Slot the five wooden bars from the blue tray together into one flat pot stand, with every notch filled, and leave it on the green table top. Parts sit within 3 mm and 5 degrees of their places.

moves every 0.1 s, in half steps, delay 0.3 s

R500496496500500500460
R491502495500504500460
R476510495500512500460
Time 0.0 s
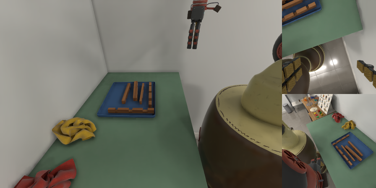C535 R565551435500600500541500591132e584422352

R457522491500522500500
R437530488500530500460
R419540484500538500460
R405546483502546502460
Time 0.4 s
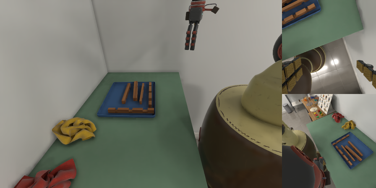C535 R562552435501600500546500589128e584422352

R397548482502550502460
R397546484502550502460
R397546484500550502460
R397544482500550502460
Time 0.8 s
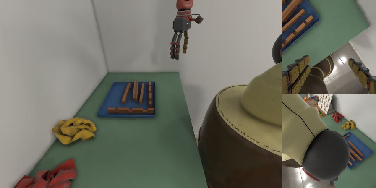C535 R545561432501600500570499572095e577425357

R397542482502550502460
R400544480502550504461
R408550481502550504500
R415558484500550502500
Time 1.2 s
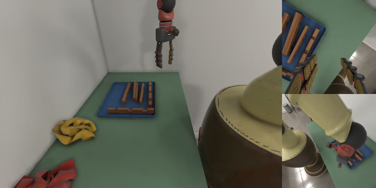C535 R523571429502600500590498543058e566430364

R435562488500544502500
R459560493500534502500
R482548496502522504500
R496534498502512504500
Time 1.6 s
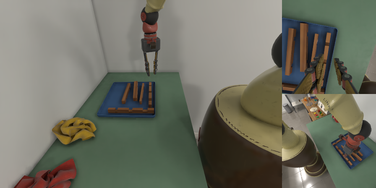C535 R505583426502600500600498509023e553437369

R502520496502506502500
hold
R500498498
hold
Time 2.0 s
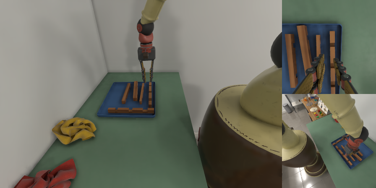C535 R501592425501600500600499495023e547443373

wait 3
R502494498
R502492496
hold
hold
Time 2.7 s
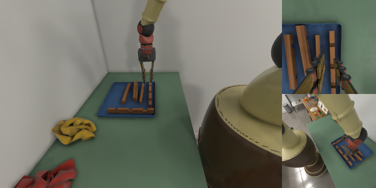C535 R501593425501600500600499494023e546444374

hold
R512540497
R521578496500502500500
R521582494
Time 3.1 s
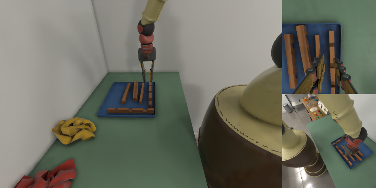C535 R501592425501600500600499494023e547443373

R508550499
R504526498
R504518497
R502510496
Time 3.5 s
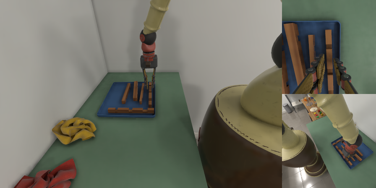C535 R504604424501600500600499493023e544450379

hold
hold
R500496498500500500485
hold
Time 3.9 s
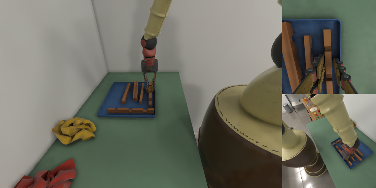C535 R505609424501600500600499493023e542453381

hold
hold
hold
hold
hold
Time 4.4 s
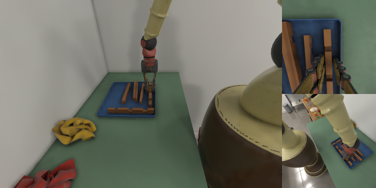C535 R504609424501600500600499493021e542453381

hold
hold
hold
R502480498
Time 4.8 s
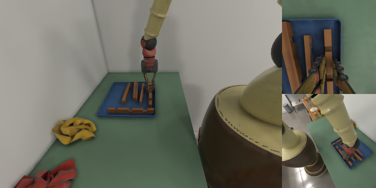C535 R504609424501600500600499493015e542453381

R502464496
R499450492500494502500
R499450478500486500500
R490462452500472500500
R478478429500460500500
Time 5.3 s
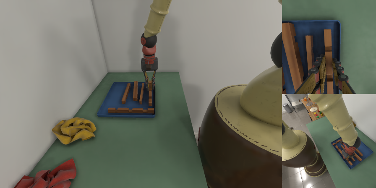C535 R504605424500600500600500494015e543451379

R471490406498450500500
R468490395498444500500
R468492393500440500500
R466496393500440500500
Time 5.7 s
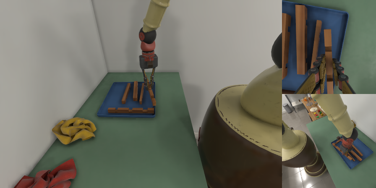C535 R501599414500600501599500515015e545445372

R466500395498440500500
R466500395496440502500
R468500393496440502500
R468498393498442502500
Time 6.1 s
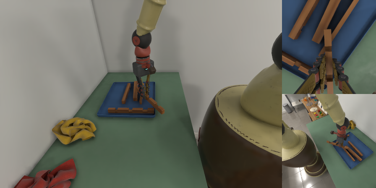C535 R495599393501600502584499554015e542442360

R470496396498442500500
R470498396498440500500
R470502398498442500500
R471510406498446502500
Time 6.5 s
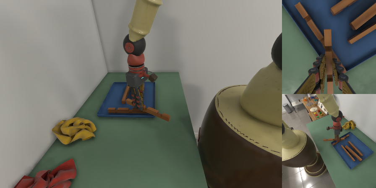C535 R488599371500600501555499584015e538440349

R478518431496458502500
R487526456496470502500
R494528481498484502500
R500524496
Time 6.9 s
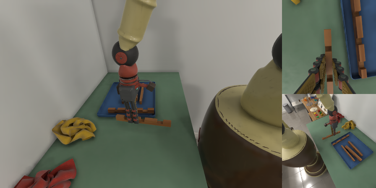C535 R482601351500600502518498598015e534441339

R504514500
hold
R502496500
hold
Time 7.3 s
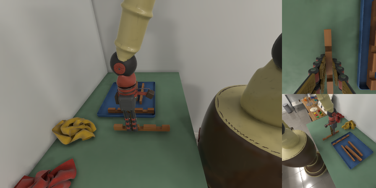C535 R481607347500600500508500600015e529444337

hold
hold
hold
R503498504
hold
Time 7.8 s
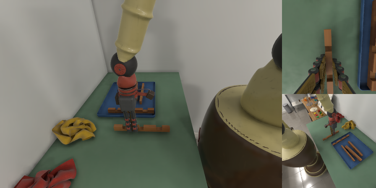C535 R480607347500600501509500600015e529445337

hold
hold
R500506500500500498500
R500514500
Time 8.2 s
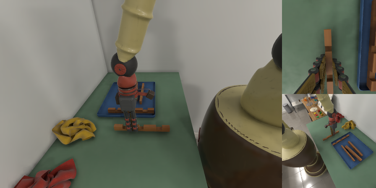C535 R481607348500600500509500600015e529445337

R500518500
R502514500500500500515
R504506500500500502510
hold
R504500500
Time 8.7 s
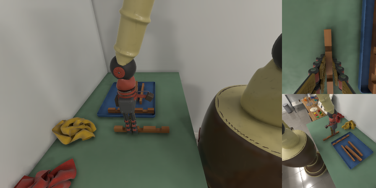C535 R480610347501600501509499600015e526447338

hold
hold
hold
hold
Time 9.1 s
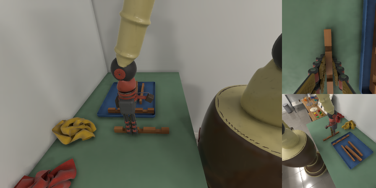C535 R480611347500600501509499600018e526448338

hold
R502480502
R502462504
R501440510
R506430521
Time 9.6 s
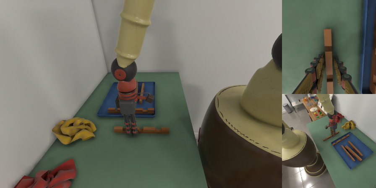C535 R480611347500600501509499600025e526448338

R509438556
R518458589
R517480609
R515492611
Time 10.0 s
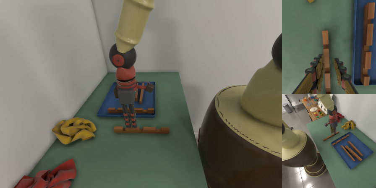C535 R480599350500600501508499600025e533441337

R515504592
R512512568
R510518537
R506522515
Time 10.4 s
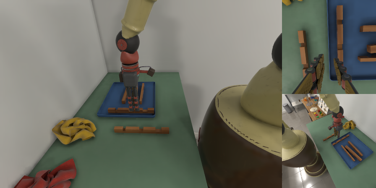C535 R483596371500600499509501600025e537439346

R502514502
hold
hold
hold
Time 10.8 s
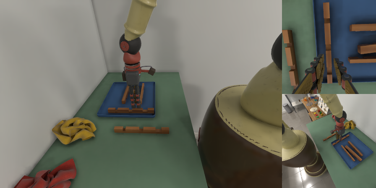C535 R484600378500600500509500600025e536442352

hold
R506510501
R506522501
R506530499
R502530500
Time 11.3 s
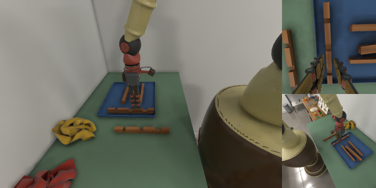C535 R484600378500600500509500600025e535443352

R504528498
R504524498
hold
R502502500
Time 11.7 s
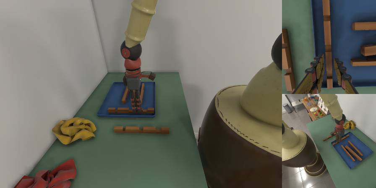C535 R485606378500600500509500600025e532446354

hold
R502498500500500500483
hold
hold
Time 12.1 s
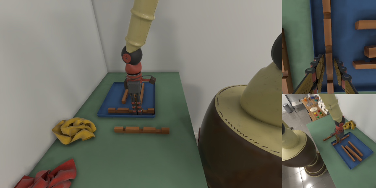C535 R485609377500600500509500600025e530448355

hold
hold
hold
hold
hold
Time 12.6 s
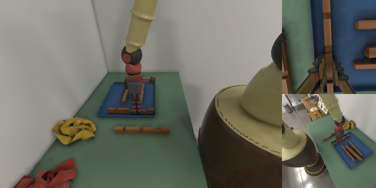C535 R485610377500600500509499600016e530448355

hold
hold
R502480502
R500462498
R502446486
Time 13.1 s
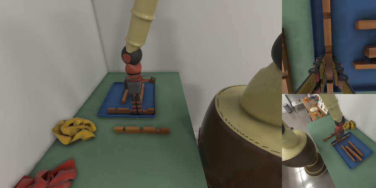C535 R485610377500600500509499600015e530448355

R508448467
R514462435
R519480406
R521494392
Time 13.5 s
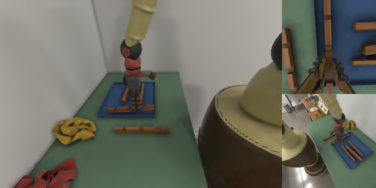C535 R485602376500600501509499600016e534444352

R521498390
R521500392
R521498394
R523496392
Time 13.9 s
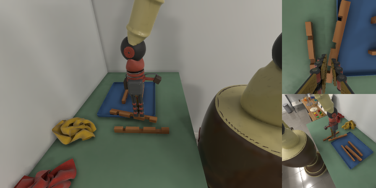C535 R488599357500600502509498600006e538439342

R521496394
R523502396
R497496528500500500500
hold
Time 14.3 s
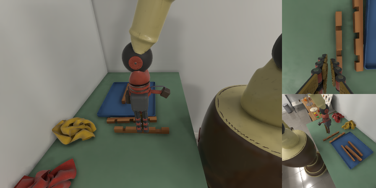C535 R493599335500600502509498600007e540437331

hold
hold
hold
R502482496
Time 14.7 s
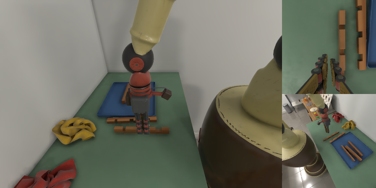C535 R492599336500600502509498600007e541437330

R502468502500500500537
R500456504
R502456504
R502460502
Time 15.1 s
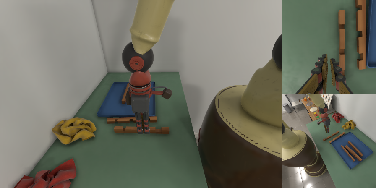C535 R492597335500600502509498600007e541436329

R504468500500500500500
R502482500
hold
R502498502
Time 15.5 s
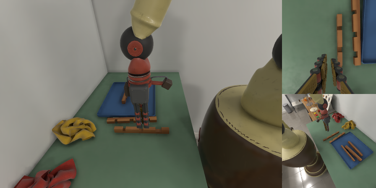C535 R492589336500600502509498600013e548432329

hold
hold
R504496500
hold
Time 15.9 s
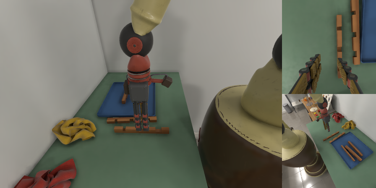C535 R492588336500600502509498600044e549431329

hold
hold
R489498511500500500487
R473498521
R453498537500498500500
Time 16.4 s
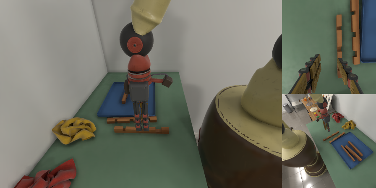C535 R492588336500600502509498600044e549431329

R438500549
R422500559498496500500
R412500564
R410500566500496502500
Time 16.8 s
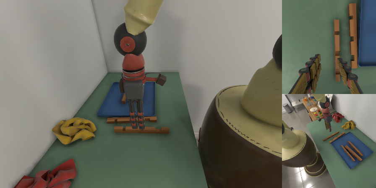C535 R487588339500600502508498600042e546432330

R412504564
R416512560502496502500
R423524557500496502500
R444536544
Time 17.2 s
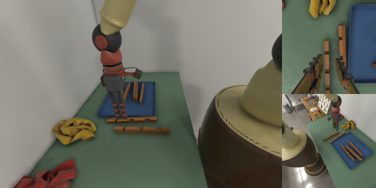C535 R469589352501600500506500600031e534438337

R467542526500498502500
R491538509502498502500
R502528502
R506514501
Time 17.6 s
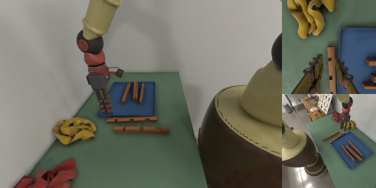C535 R453594363501600500504500600031e522447344

R504504500
hold
hold
R502500500
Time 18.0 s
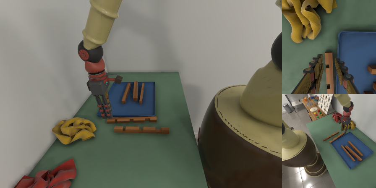C535 R452600364501600500503500600031e518452345

R502504500
R502508500
R502508502
R502508502
R502508502
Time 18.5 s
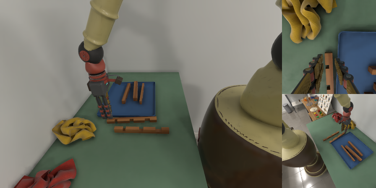C535 R452601364500600500503500600031e518452345

R502510500
R500510500
R500510500
R502508500
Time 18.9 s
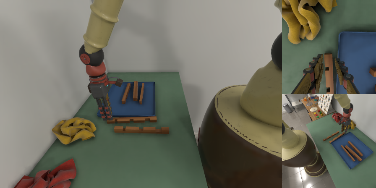C535 R451604364500600500503500600031e517454346

R504508500
R504508500
R502508500
R502508500
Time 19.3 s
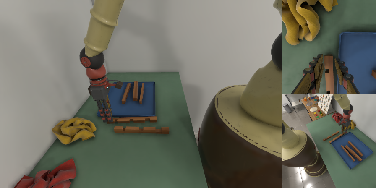C535 R451606364500600500503500600031e515456346

R502510502
R502496500
R502494500
hold
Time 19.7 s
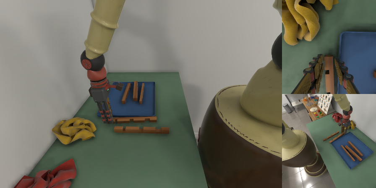C535 R451608364500600501503499600030e514457346

hold
hold
hold
R504496500
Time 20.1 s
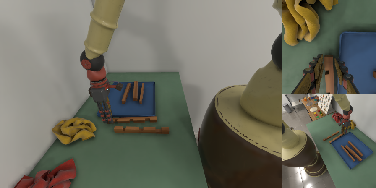C535 R451608364500600501503499600031e515456346

R504494500
R502494502
hold
R500496502
R500496502
hold
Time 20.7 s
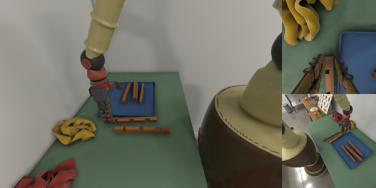C535 R451607364500600501503499600031e515456346

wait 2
R502496498
R501496494
R501498494
R502504496
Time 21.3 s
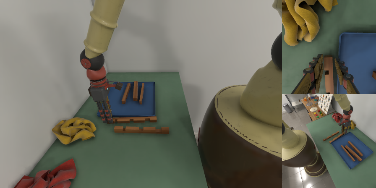C535 R451607365500600500503500600031e515456346

R502508500
R502510500
R502510500
R504510500
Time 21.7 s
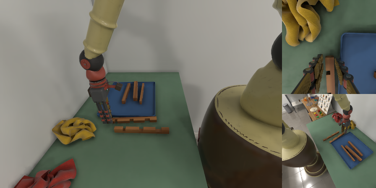C535 R450608364500600501503499600031e514457346

hold
R504500500
hold
hold
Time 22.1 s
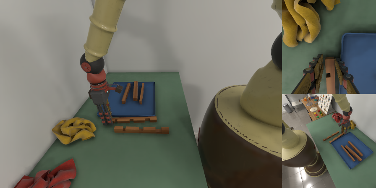C535 R450610363500600500503500600030e513458346

hold
R504498502500500502484
hold
R502496502500500500500
R502496500
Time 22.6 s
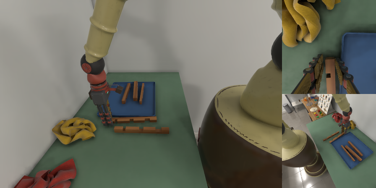C535 R450611363500600501503499600031e513458346

hold
hold
hold
hold
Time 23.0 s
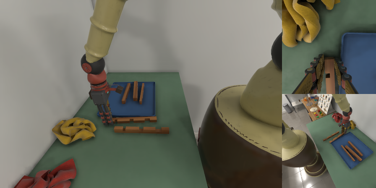C535 R451611364500600501503499600024e513458346

hold
R502496500500502500500
R502496498500504500500
R502496496500506500500
R503496494500508500500
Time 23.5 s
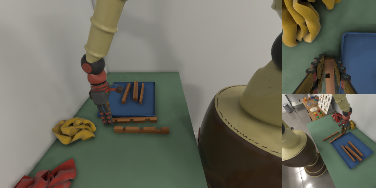C535 R451611363500600501503499600023e513458346

R503496494500506500500
R502496496500504500514
R502496498500502500511
hold
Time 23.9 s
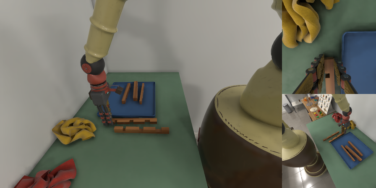C535 R451611363500600501507499600023e513458345

hold
R502496502
hold
hold
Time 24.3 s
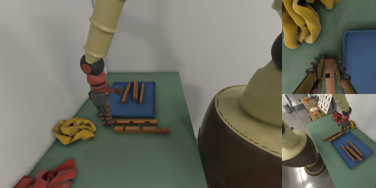C535 R451611362500600501509499600025e513458345

R504482500
R506464501
R518446498
R541442497
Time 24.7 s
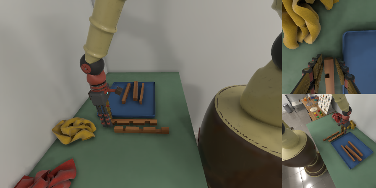C535 R450611362500600501509499600034e513458345

R571456492
R598478492
R612494489498500500500
R610498489
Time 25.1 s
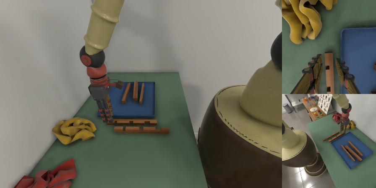C535 R454602362500600501509499600034e519451344

R594500491
R573500493
R549502496
R534504498
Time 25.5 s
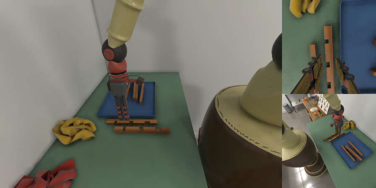C535 R475600360499600500509500600034e531443343

R520502500
hold
hold
hold
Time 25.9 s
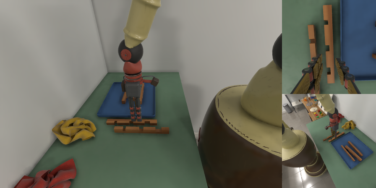C535 R486601359499600500509500600034e536441342

R502512502
R500528504500500498500
R500536504
R500532502
R502526500
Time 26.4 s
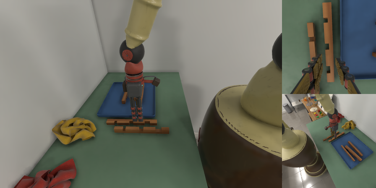C535 R487602359500600500509500600034e536441343

R504520498
R500510500
hold
hold
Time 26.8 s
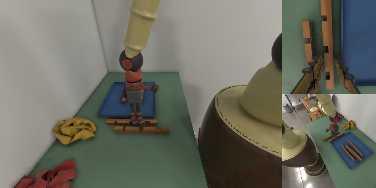C535 R486609359501600500509500600034e530446344

R504496500500500500481
hold
hold
hold
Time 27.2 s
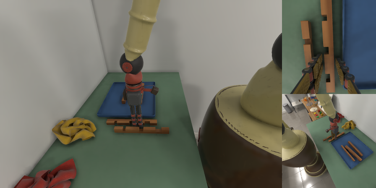C535 R486611359501600500509500600034e529447345

R502498502
hold
hold
hold
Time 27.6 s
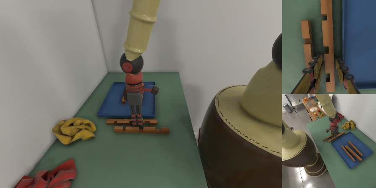C535 R486611359501600500509500600030e529447345

hold
hold
hold
hold
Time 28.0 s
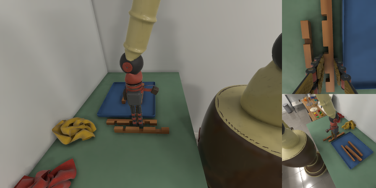C535 R486611359501600500509500600023e529447345

R502480500
R504462500
R504444500499510494500
R506440501497522488500
R502446498496530481500
R498454496494534479500
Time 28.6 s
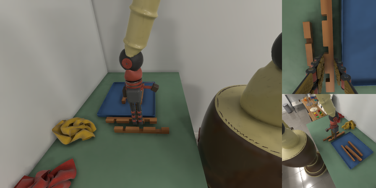C535 R486606359501600500509500600023e531445344

R499464492492534479500
R499468490492536479500
R501470490492536481500
R501470488490536481500
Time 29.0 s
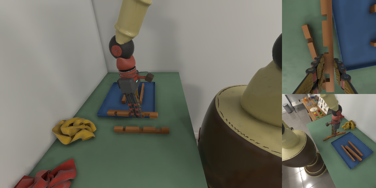C535 R486596358513599496530500595023e534441343

R499470488488534482500
R499470488486534482500
R498472486486534484500
R498472486484536484500
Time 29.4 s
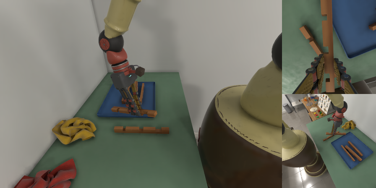C535 R486591356524596486553499585023e531441344

R498474486484536484500
R496472485484534486500
R498474484481534488500
R498476484481536490500
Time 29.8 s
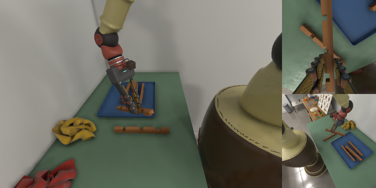C535 R485585353530590470572500570023e529443348

R498476484481536490500
R496476483481534490500
R496478483479534491500
R496478485479536493500
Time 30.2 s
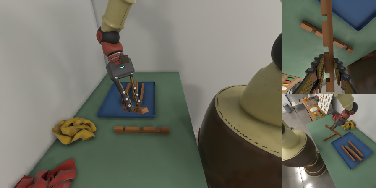C535 R484581349528583452587500550023e528444353

R496478485478536495500
R496478483478536497500
R498480484478534497500
R496482483478534497500
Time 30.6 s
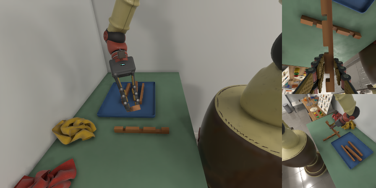C535 R483577346519574435596499527023e529445358

R496484483478534499500
R496484483478536501500
R494484485479536504500
R496484485479536504500
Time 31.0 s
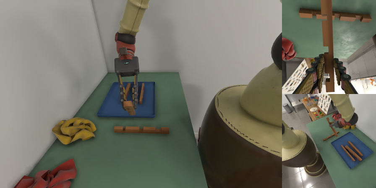C535 R481573342503562422600499503023e532446362

R496486485479534504500
R496488485479534506500
R494488485479534508500
R493488487479536510500
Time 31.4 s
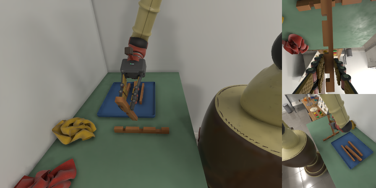C535 R480571339481550416598500478023e536446365

R495490487481536510500
R495492487480536512500
R497492488482534512500
R497494488482534514500
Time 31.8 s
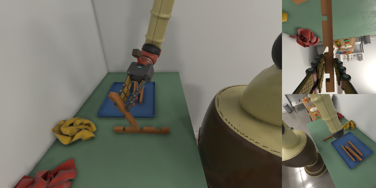C535 R478569337458536417589500455023e539447367

R495494487484534514500
R497498490484536514500
R499500492486536516500
R499504494486534516500
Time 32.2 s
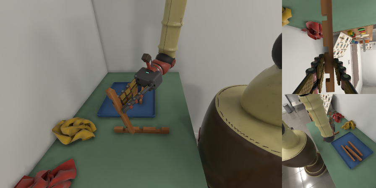C535 R477568334436522426576500435023e540451369

R498512496488532517500
R500520498490530515500
R504526500493520511500
R504526500
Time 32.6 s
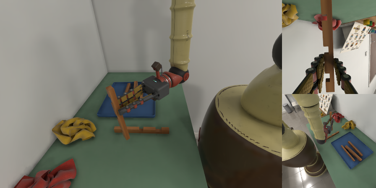C535 R476569333419507442558500418023e537458370

R504516500
hold
hold
hold
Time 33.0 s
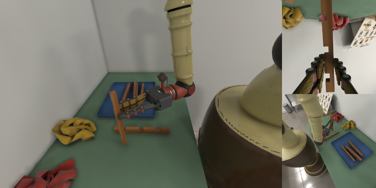C535 R476574333412499452548500412023e530470371

hold
hold
R502504500
R504512500500500502500
R504516500
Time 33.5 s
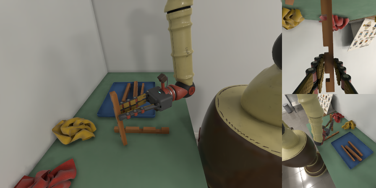C535 R476575333412500452548500412023e530471371

R502514502500500502500
R502508500
R502504500500500500535
hold
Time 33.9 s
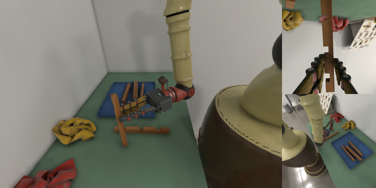C535 R476577333412499452548500412023e529474372

hold
hold
hold
hold
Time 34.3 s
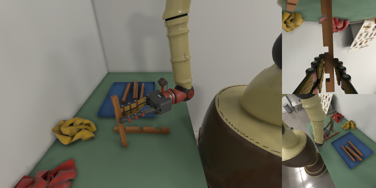C535 R476578333412498452548500412023e528476373

hold
hold
hold
hold
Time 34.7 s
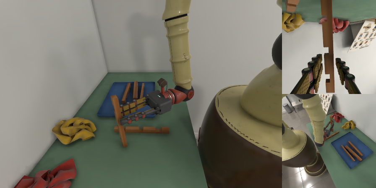C535 R476579333412499452548500412039e528476373

hold
R502494500500494500500
R502494500500488500500
R500494504500476500500
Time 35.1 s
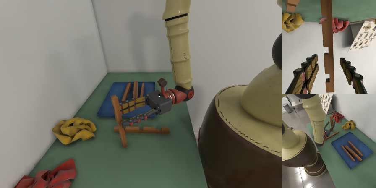C535 R476579333412499452548500412058e528476373

R498496504500468500500
R497496506500464500500
R499496506500462500500
R500494504500462500500
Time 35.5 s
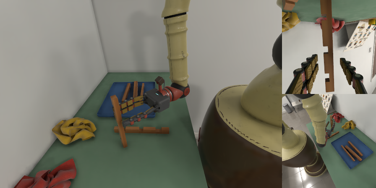C535 R476578333418499442558500418058e529475375

R498496502502462500500
R498496500502464500500
R498498500500464500500
R498498500500464500500
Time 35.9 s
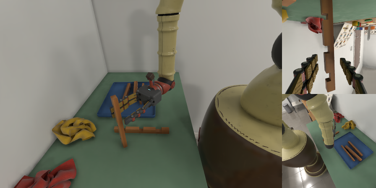C535 R475578334436499423577500436058e529475379

R496498502500462500500
R496498502502462500500
R498498502500464500500
R498498500500464500500
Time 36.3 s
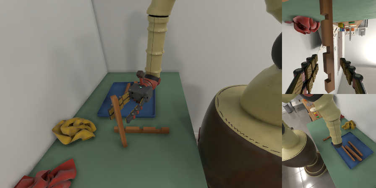C535 R474578334458499409591500458058e524477380

R496496498500464500500
R496496498500464500500
R496496498500464500500
R498496498500464500500
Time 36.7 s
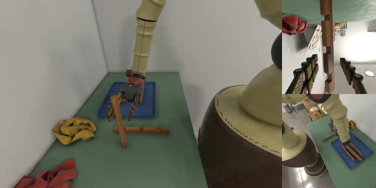C535 R473578335483500401599500483058e518481379

R498496498500464500500
R498496498500464500500
R496496498500464500500
R497496496500462502500
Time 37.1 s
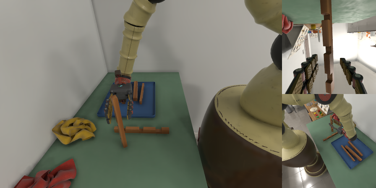C535 R472578335509500400600500509058e511486376

R498496496500464502500
R500496498500470500500
R502496500500476500500
R504496500500486500500
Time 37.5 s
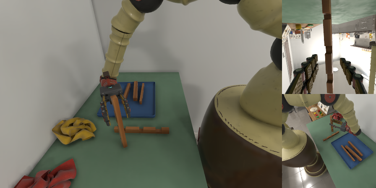C535 R471578334535500406594500535058e503492371

hold
hold
hold
R502498500500500500472
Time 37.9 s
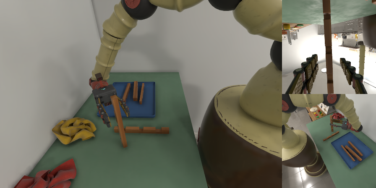C535 R470578334548500412588500548058e498496367

R502498500500500500460
R504498500500500500460
R504496500500500502460
R504496500500500502460
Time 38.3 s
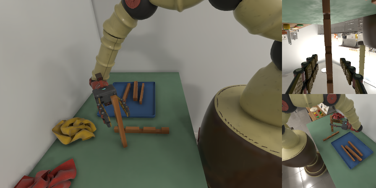C535 R470578334548500412588500548058e498496367

R502496500500500500465
hold
hold
hold
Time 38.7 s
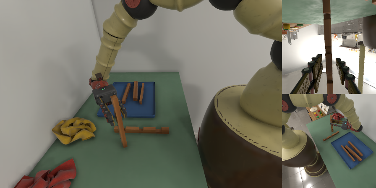C535 R471578334548501412588500548031e498495367

hold
hold
hold
hold
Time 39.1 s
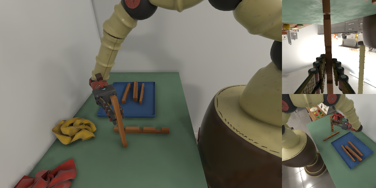C535 R470578334548500412588500548015e498496367

hold
hold
R504496500
hold
hold
R504496500
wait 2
R504480500
R504462500
R504450500507494505500
R506450501517488510500
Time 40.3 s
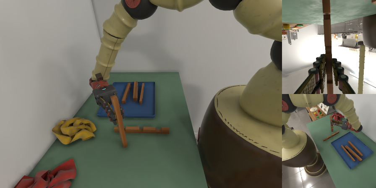C535 R471578334548500412588500548015e498495367

R508462497524482515500
R513478493526480517500
R517492492526478519500
R519498490526478519500
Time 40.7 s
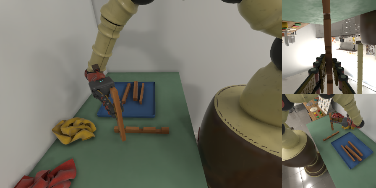C535 R471569334552509415585500552015e500486365

R524502489526478521500
R526506487525478523500
R526508487525478523500
R526510487523478523500
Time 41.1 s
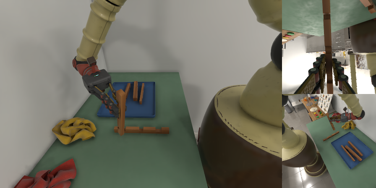C535 R474568331561531427577500564015e503474357

R526510485523480525500
R526514485523480527500
R526516485521478527500
R526518485519478526500
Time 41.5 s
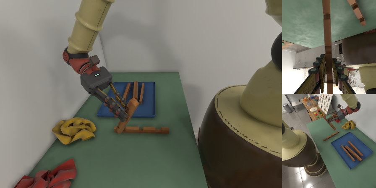C535 R479571328564552444566500575015e508463348

R524522485519480528500
R524524483519480528500
R526526483517480530500
R526526485515478530500
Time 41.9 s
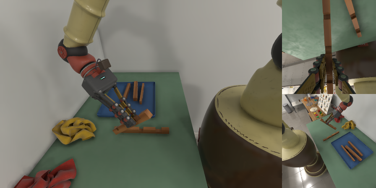C535 R484575325559571462554500584015e516453339

R524528485515478530500
R522528485515480530500
R524532485512480532500
R524534487510480533500
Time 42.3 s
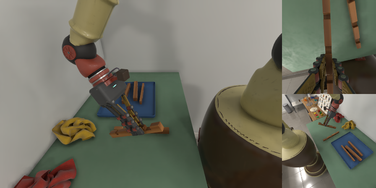C535 R489581322547585478541500591015e526445331

R522536488510480533500
R518536488508480531500
R515538490508478531500
R511542491506480533500
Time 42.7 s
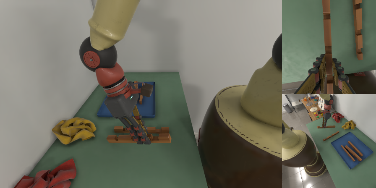C535 R493589318529595492528500596015e536440325

R507546493505482529500
R504546498501486522500
R502540500500492514500
R502530502
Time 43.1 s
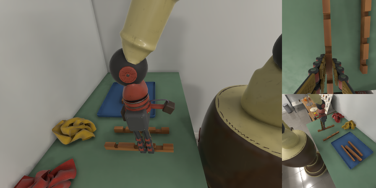C535 R495598316508600500514499599015e543439321

R502514500
R502502500500500500500
hold
hold
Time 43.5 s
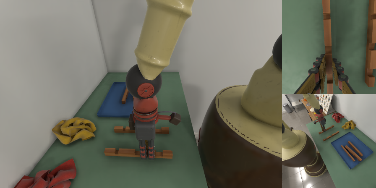C535 R495606316500600500509500600015e542443320

hold
R504510502
R506520503
R506522503
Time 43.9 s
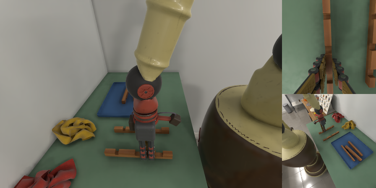C535 R495606316500600500509500600015e541443320

R500512500500498502514
R502506500500498500509
R504500500500500500500
hold
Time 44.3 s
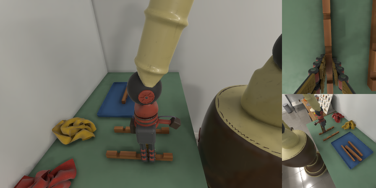C535 R496610316500600500509500600015e539445320

hold
hold
hold
hold
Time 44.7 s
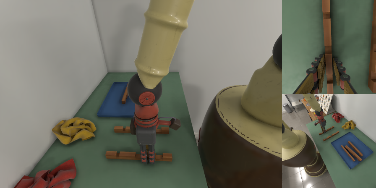C535 R496611316500600500509500600024e538446320

R502482500
R502466500
R502444502500506500500
R501434512500514500504
R493436543500528500500
R483448575500538500500
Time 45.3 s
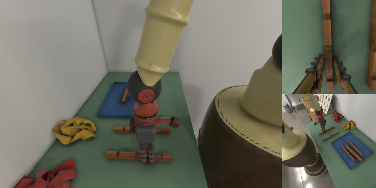C535 R496608316500600500509500600024e540444320

R476470596500544498500
R474488604500546498500
R473498608502546498500
R473496608502546500500
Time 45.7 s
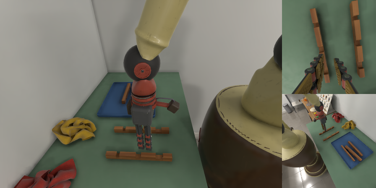C535 R494596324500600500526500597028e548437324

R473496608502546500500
R475498608502546500500
R475500606504546500500
R475500606504546500500
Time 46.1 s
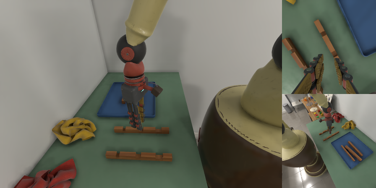C535 R488595345501600499555500584028e545439334

R473498606502546500500
R471498607502546500500
R469500607502546500500
R467500607502546500500
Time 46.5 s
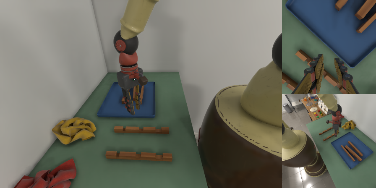C535 R482595366501600499579500562028e541442344

R469498607502546500500
R469496607504544500500
R470498603504544500500
R472500597502542500500
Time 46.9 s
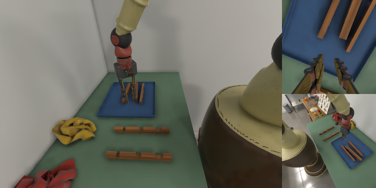C535 R475595387501600499594500533028e535447355

R480506580502534502500
R487512559502526502500
R494520530502516500500
R499522510502508500500
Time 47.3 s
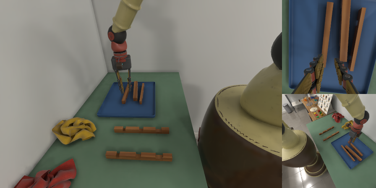C535 R468595408501600499600499503028e531453366

R500514500
hold
R502496498
hold
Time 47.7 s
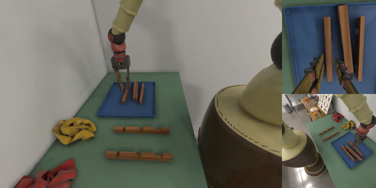C535 R466599417501600499599499490028e528458371

hold
hold
hold
R500498496
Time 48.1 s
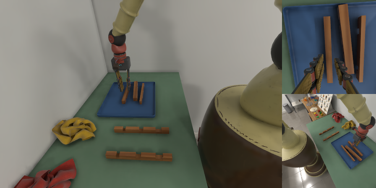C535 R466600417500600500599500490028e528458371

hold
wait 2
R502508500
R502522500
R502532500
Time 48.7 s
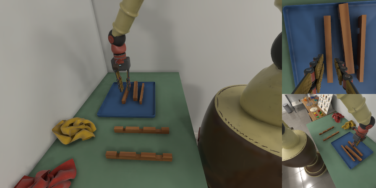C535 R466600416500600500599500490028e528458371

R502532500
R502528498
R502520498
R502510498
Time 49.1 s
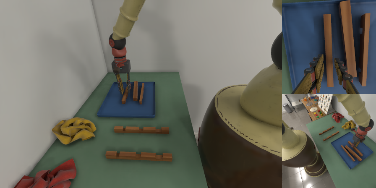C535 R466605416501600500599499490028e526461372

R502502498
hold
R500496500500500500481
hold
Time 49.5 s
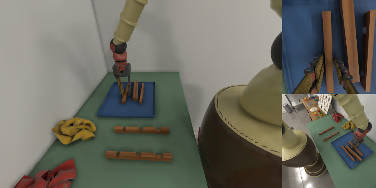C535 R466610416500600500599500490028e525464373

hold
hold
hold
hold
hold
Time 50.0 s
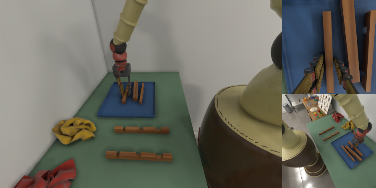C535 R466610416501600500599499490028e525464373

hold
hold
hold
hold
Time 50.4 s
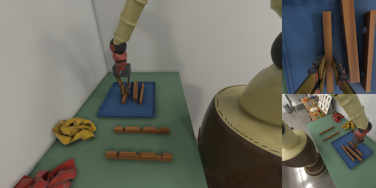C535 R466610416501600500599499490017e525464373

hold
R502480498
R502462496
R504446484
R510446463
R518460432
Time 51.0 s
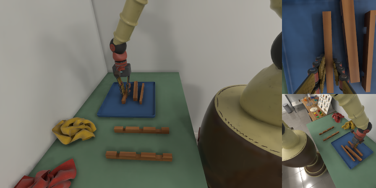C535 R466609416501600500599499490017e525464373

R524478404500498500500
R525492388
R528496386
R528496386
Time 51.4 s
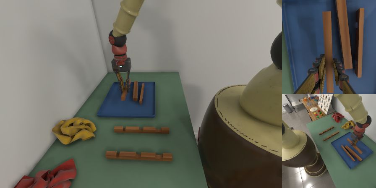C535 R468599410500600500599500490017e529455367

R528496386
R528496384
R530498385
R528498384
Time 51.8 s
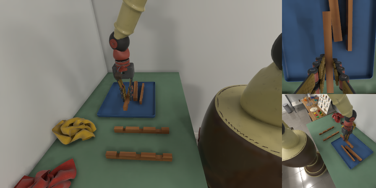C535 R473599387500600501600500490017e533449355

R528498386
R527496388
R529496389
R529496391498498500500
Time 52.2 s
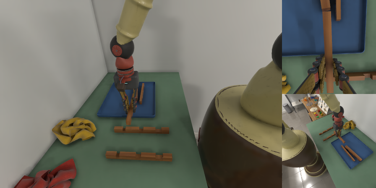C535 R479599363500600501600500490017e537444343

R527498394
R520504414
R516510437496500500500
R508518467
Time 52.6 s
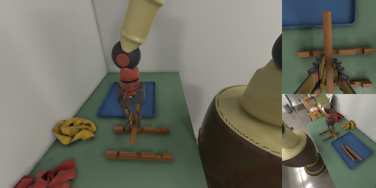C535 R485599340500600502600500491017e540441331

R504520486
R502514498
R502504500
hold
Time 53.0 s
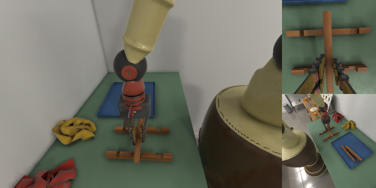C535 R488601327500600501600500491017e541441325

hold
hold
hold
hold
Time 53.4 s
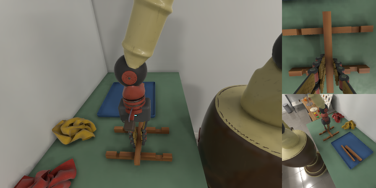C535 R488603326500600500600500491017e539442325

R502496502
hold
R502496502
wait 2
R502506502
R504514502
R504518502
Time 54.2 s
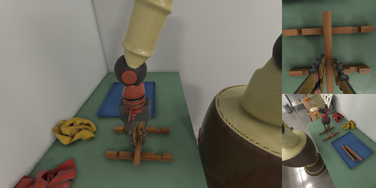C535 R488603326500600500600500491017e539442325

R502514502
R502510502
R502510502
R502510500
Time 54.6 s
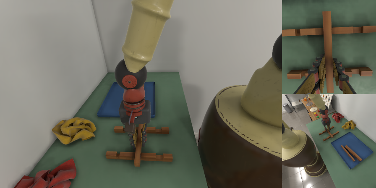C535 R488606327500600500600500491017e537444326

R502512500
R502510500
R502508502
hold
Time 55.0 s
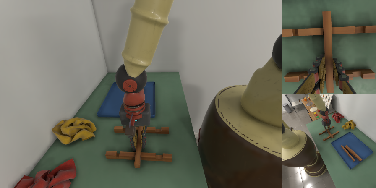C535 R487609327500600500600500491017e535446326

hold
R504500500500502500515
R504500500500502500510
hold
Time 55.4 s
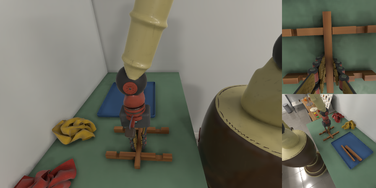C535 R487611327500600500600500491017e533447326

hold
hold
R502498500
R502494500
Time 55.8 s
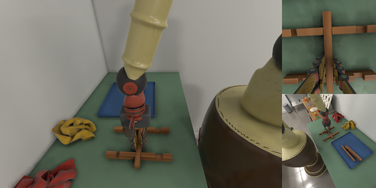C535 R487611327500600500600500491018e533447326

R502482500
R502464502
R501442508
R503430523
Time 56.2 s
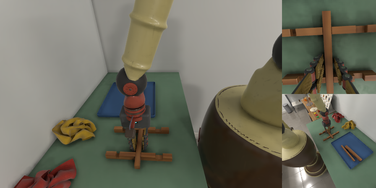C535 R488611327501600500600499490027e533448326

R506434555
R508452586
R509476606
R509490612500500498492
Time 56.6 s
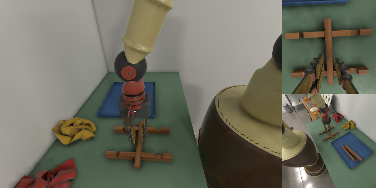C535 R487599330500600500600500491027e540441326

R511500614
R511500614
R509498614
R509496614
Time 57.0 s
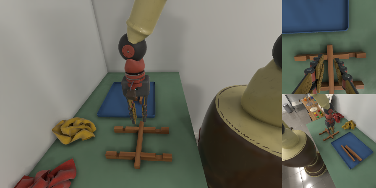C535 R489595350500600499600499490027e545438335

R507496614504500500500
R508498616
R508498616
R508498616
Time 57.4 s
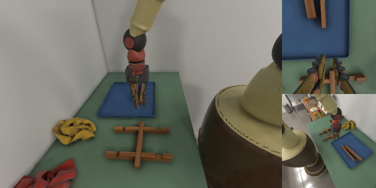C535 R490595373500600499600499490019e544440346

R507498614
R507502608
R508508588
R507516563
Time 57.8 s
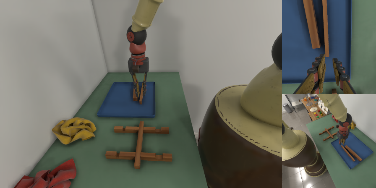C535 R490595396500600499600500490019e544443357

R504522535
R502522514
R502514500
R502504498
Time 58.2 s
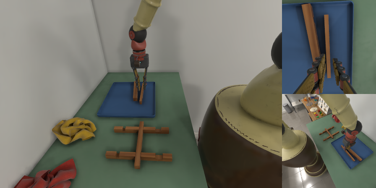C535 R491597413500600499600500490019e542447367

hold
hold
hold
hold
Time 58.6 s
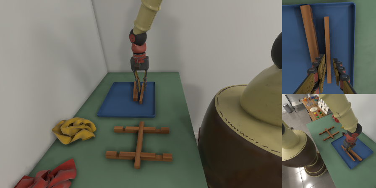C535 R491600414500600500600500491019e541450369

hold
R500496496
hold
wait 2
R500510498
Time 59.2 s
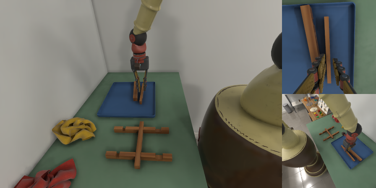C535 R491600413500600500600500490019e541450369

R498522498
R498532496
R500532498
R502528498
R504522498
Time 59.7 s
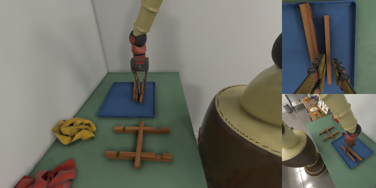C535 R491603413500600500600500490019e540451370

hold
R502502498
hold
R502498498500500500487
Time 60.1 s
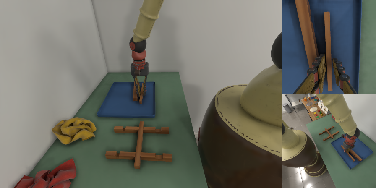C535 R491609413501600500600499490019e537455372

hold
hold
hold
hold
hold
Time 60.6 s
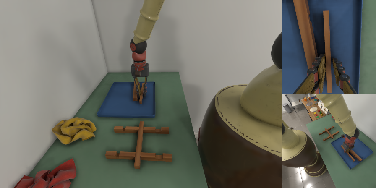C535 R491610413501600500600499490019e537455372

hold
hold
hold
hold
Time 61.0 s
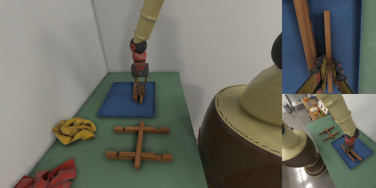C535 R491610413501600500600499490011e537455372

R500480500
R500464498
R495446487
R494446467
R483456438
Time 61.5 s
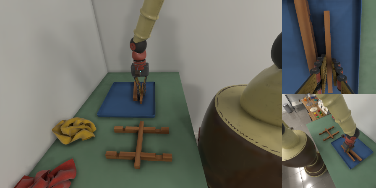C535 R491608413500600500600500490011e537455372

R477478409
R470494394
R468500393
R470500394
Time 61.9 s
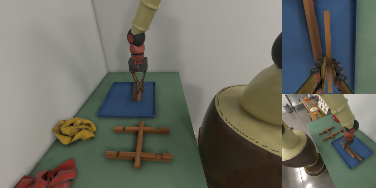C535 R489599405500600501600500490011e540448365

R473498392
R475496392
R475496392
R472498394
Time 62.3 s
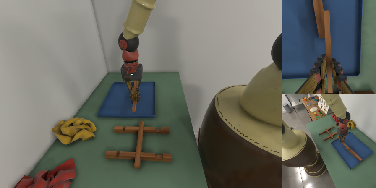C535 R482599383501600501600499490011e538446354

R470500394
R472500394
R472496394
R474496396498498502500
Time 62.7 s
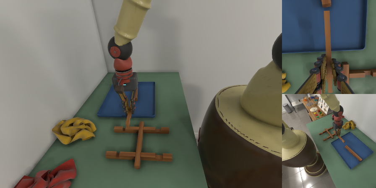C535 R477599361501600501600499490011e535444343

R476496400
R482504417
R487510440
R494516467
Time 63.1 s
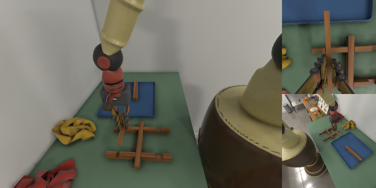C535 R471599339501600501600499491011e532444333

R497518488
Re490520503
hold
R502496500
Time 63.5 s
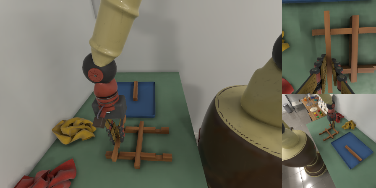C535 R469602328501600501600499491011e529446326

hold
hold
hold
hold
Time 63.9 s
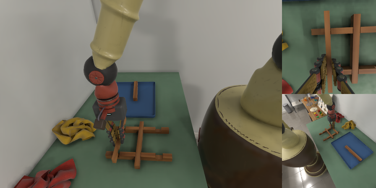C535 R469603328500600500600500491011e529447326

R503496504
hold
hold
hold
R502506498
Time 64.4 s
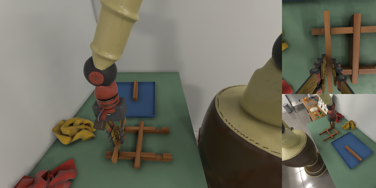C535 R468603328500600500600500491011e529448326

R502516496498502500500
R504518497
R502512500
R502508500
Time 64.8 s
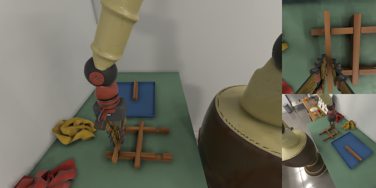C535 R469604328501600500600500491011e528448326

R502510502
R502510502
R504510502
R504510500
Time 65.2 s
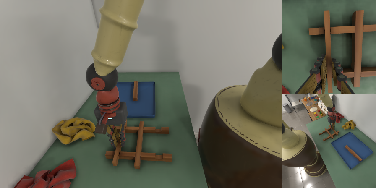C535 R469608328501600499600499490011e526450326

R504510500
hold
hold
R502496500
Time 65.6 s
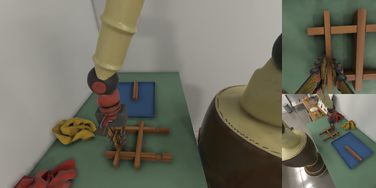C535 R469610328501600499600499490011e525452327

hold
hold
hold
R504496502500500500515
R504498502500500500510
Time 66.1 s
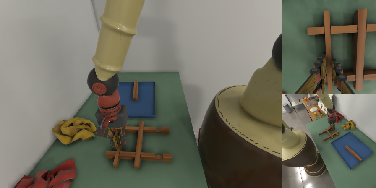C535 R469611328501600500600499490011e524452327

R502498500
hold
hold
hold
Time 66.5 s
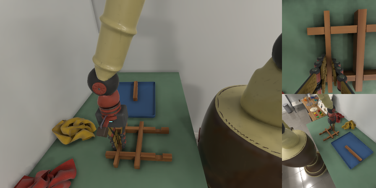C535 R469611328501600500600499490011e524452327

hold
hold
R504494502
R502486502
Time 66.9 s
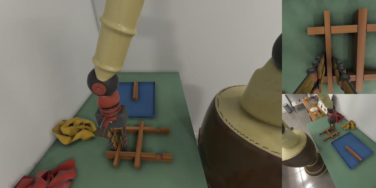C535 R469611328501600500600499490021e524452327

R502472502
R501452506
R505434513500498500513
R507434541
R512444572500496500500
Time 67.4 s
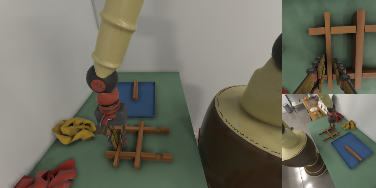C535 R468608328501600500600499490021e525451327

R517468597
R519484607500496500500
R521496609
R521496609502498500500
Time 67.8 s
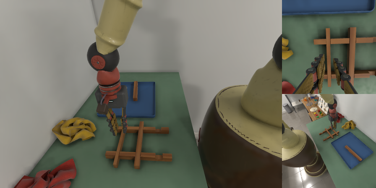C535 R470596338500600499600500492025e533444330

R519496609502498500500
R519498611502496500500
R517500609502496498500
R517502607502496498500
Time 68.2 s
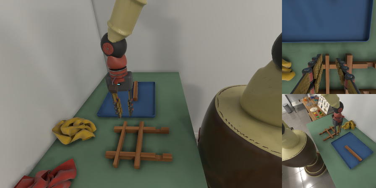C535 R473595360500600499600500494034e535443340

R515500609
R519502611502496500500
R521500613
R521500613502496500500
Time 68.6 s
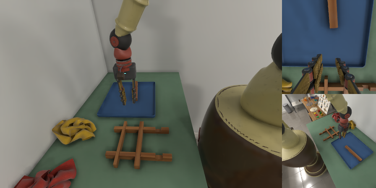C535 R476595382500600499600500497034e536445351

R517498609
R514500602
R512506586504498500500
R509512563
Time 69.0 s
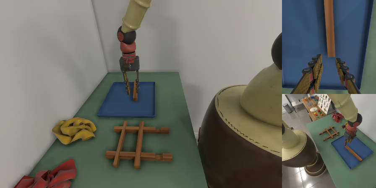C535 R480596405500600499600500499034e537448362

R506516535
R502520514502498498500
R500516502
hold
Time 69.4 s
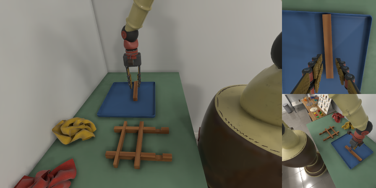C535 R481598421500600499600500500034e537452372

hold
hold
hold
R502496498
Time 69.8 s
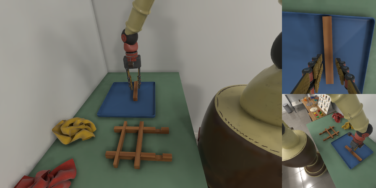C535 R481601422501600500600499501034e535455374

hold
R502496496
hold
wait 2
R500508498
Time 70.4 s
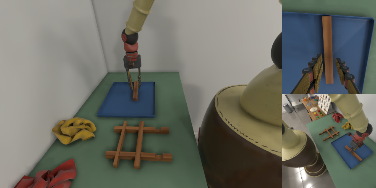C535 R481601422501600500600499501034e535455374

R498520498
R500530498
R500530498
R502528498
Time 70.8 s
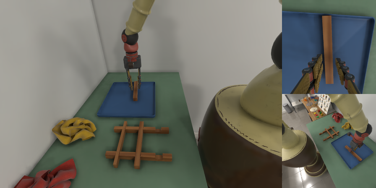C535 R481602422501600500600499501034e535455374

R502520498
R502510498
hold
hold
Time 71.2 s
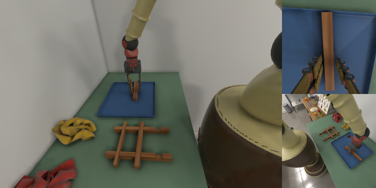C535 R481608422501600500600499501034e533459376

R500496498500500502481
hold
hold
hold
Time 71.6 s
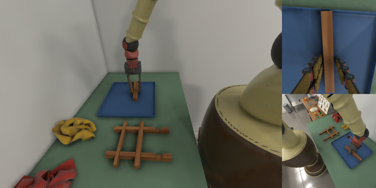C535 R481609422501600500600499501034e532460376

hold
hold
hold
hold
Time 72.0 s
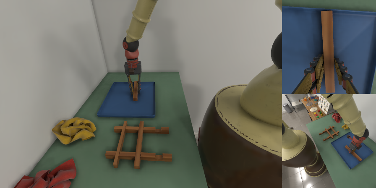C535 R481609422500600500600500501024e532460376

hold
hold
R502480498
R502462496
R504446486500502500500
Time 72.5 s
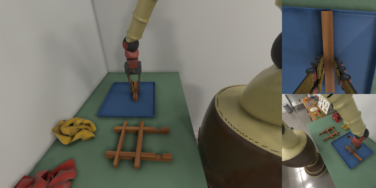C535 R481609422500600500600500501023e532460376

R510446465
R516460433
R522478404500502498500
R525492390500504498500
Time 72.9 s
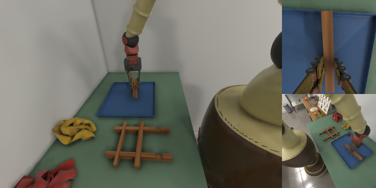C535 R481602420500600500600500500023e535456374

R525494390
R529494391498502500500
R529494391498502500500
R529496393498504500500
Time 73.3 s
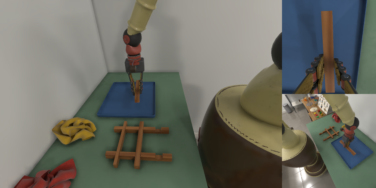C535 R486599401500600501600500498023e539448363

R529498395498504500500
R531498395
R531496395498502502500
R529494395498504502500
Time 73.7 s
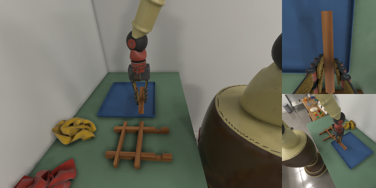C535 R492598379500600501600500496023e543443352

R529494391
R527496390496504500500
R527500392
R526502396498504500500
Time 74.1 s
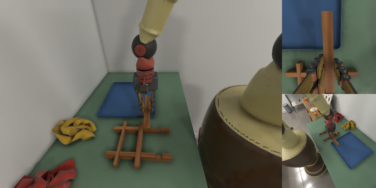C535 R498598358500600501600500494023e547439341

R526502402
R522504418
R517508440496502500500
R510516467
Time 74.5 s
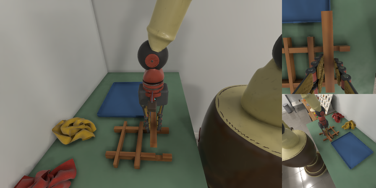C535 R503599336500600502600500492023e550436330

R503520488
R500514498
hold
hold
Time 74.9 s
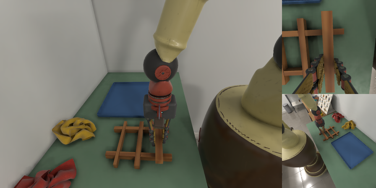C535 R506601325501600501600500491023e550437325

R504496500
hold
hold
hold
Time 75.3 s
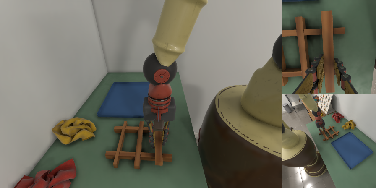C535 R506603325500600500600500491023e548438325

R502498504
hold
hold
hold
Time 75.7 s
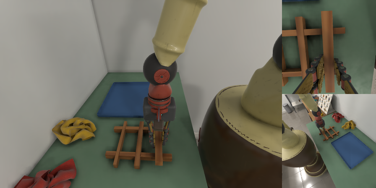C535 R506603325500600500600500491023e548438325

R504506498
R504516498
R504520498
R502514498
R502510500500500502500
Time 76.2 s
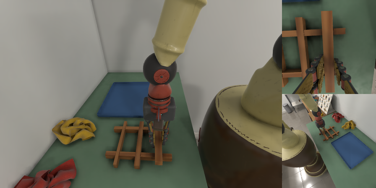C535 R506604325500600500600500491023e548439325

R502508502
R502510502
R502510500
R502510500
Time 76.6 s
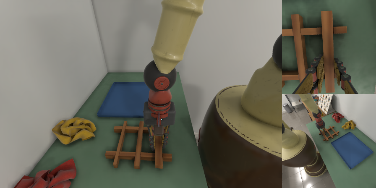C535 R506607325500600500600500491023e545441325

R502508500
R504504500
hold
hold
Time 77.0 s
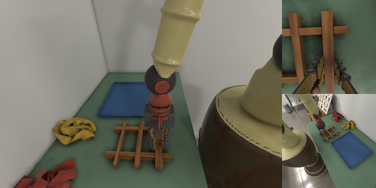C535 R506610325500600500600500491023e542443325

R502496500
hold
hold
hold
R502498502500500500515
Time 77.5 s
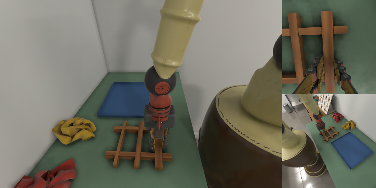C535 R506610325500600500600500491023e542443325

R502498502500500500510
hold
hold
hold
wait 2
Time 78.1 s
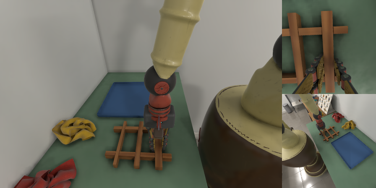C535 R506610325500600500600500491023e542443325

R504486500
R506474499
R504452500
R502434500500500500527
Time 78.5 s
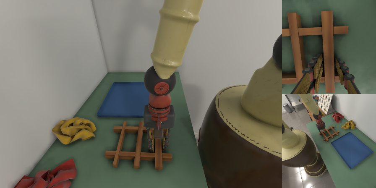C535 R506611325500600500600500491033e542443325

R508414503
R520404502
R534402504
R542408501
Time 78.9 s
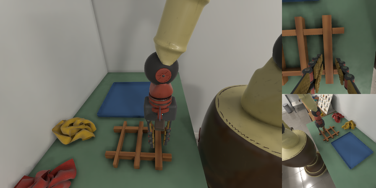C535 R506600325500600500600500491033e549438325

R540422501
R534440498
R524464499
R512484499
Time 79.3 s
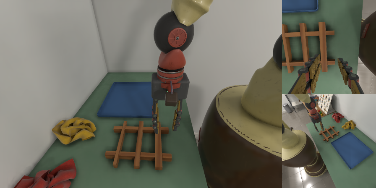C535 R513582325499600500600501491050e570427325

hold
hold
hold
hold
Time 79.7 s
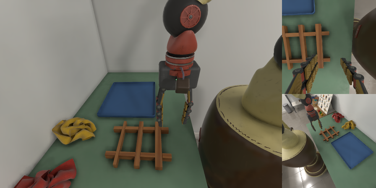C535 R516575325500600500600500491060e581424324

hold
R504496500
R504496500
hold
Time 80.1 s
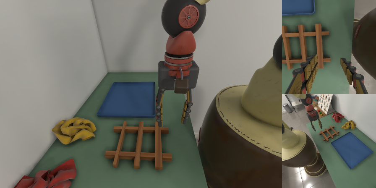C535 R516575325500600500600500491060e581424324

hold
hold
hold
hold
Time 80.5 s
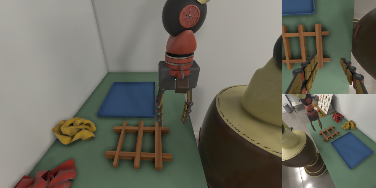C535 R516575325500600500600500491060e581424324

hold
hold
hold
hold
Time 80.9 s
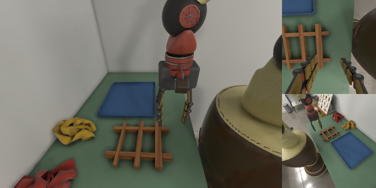C535 R516575325500600500600500491060e581424324

hold
hold
hold
hold
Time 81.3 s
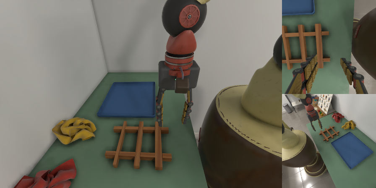C535 R516575325500600500600500491060e581424324

done
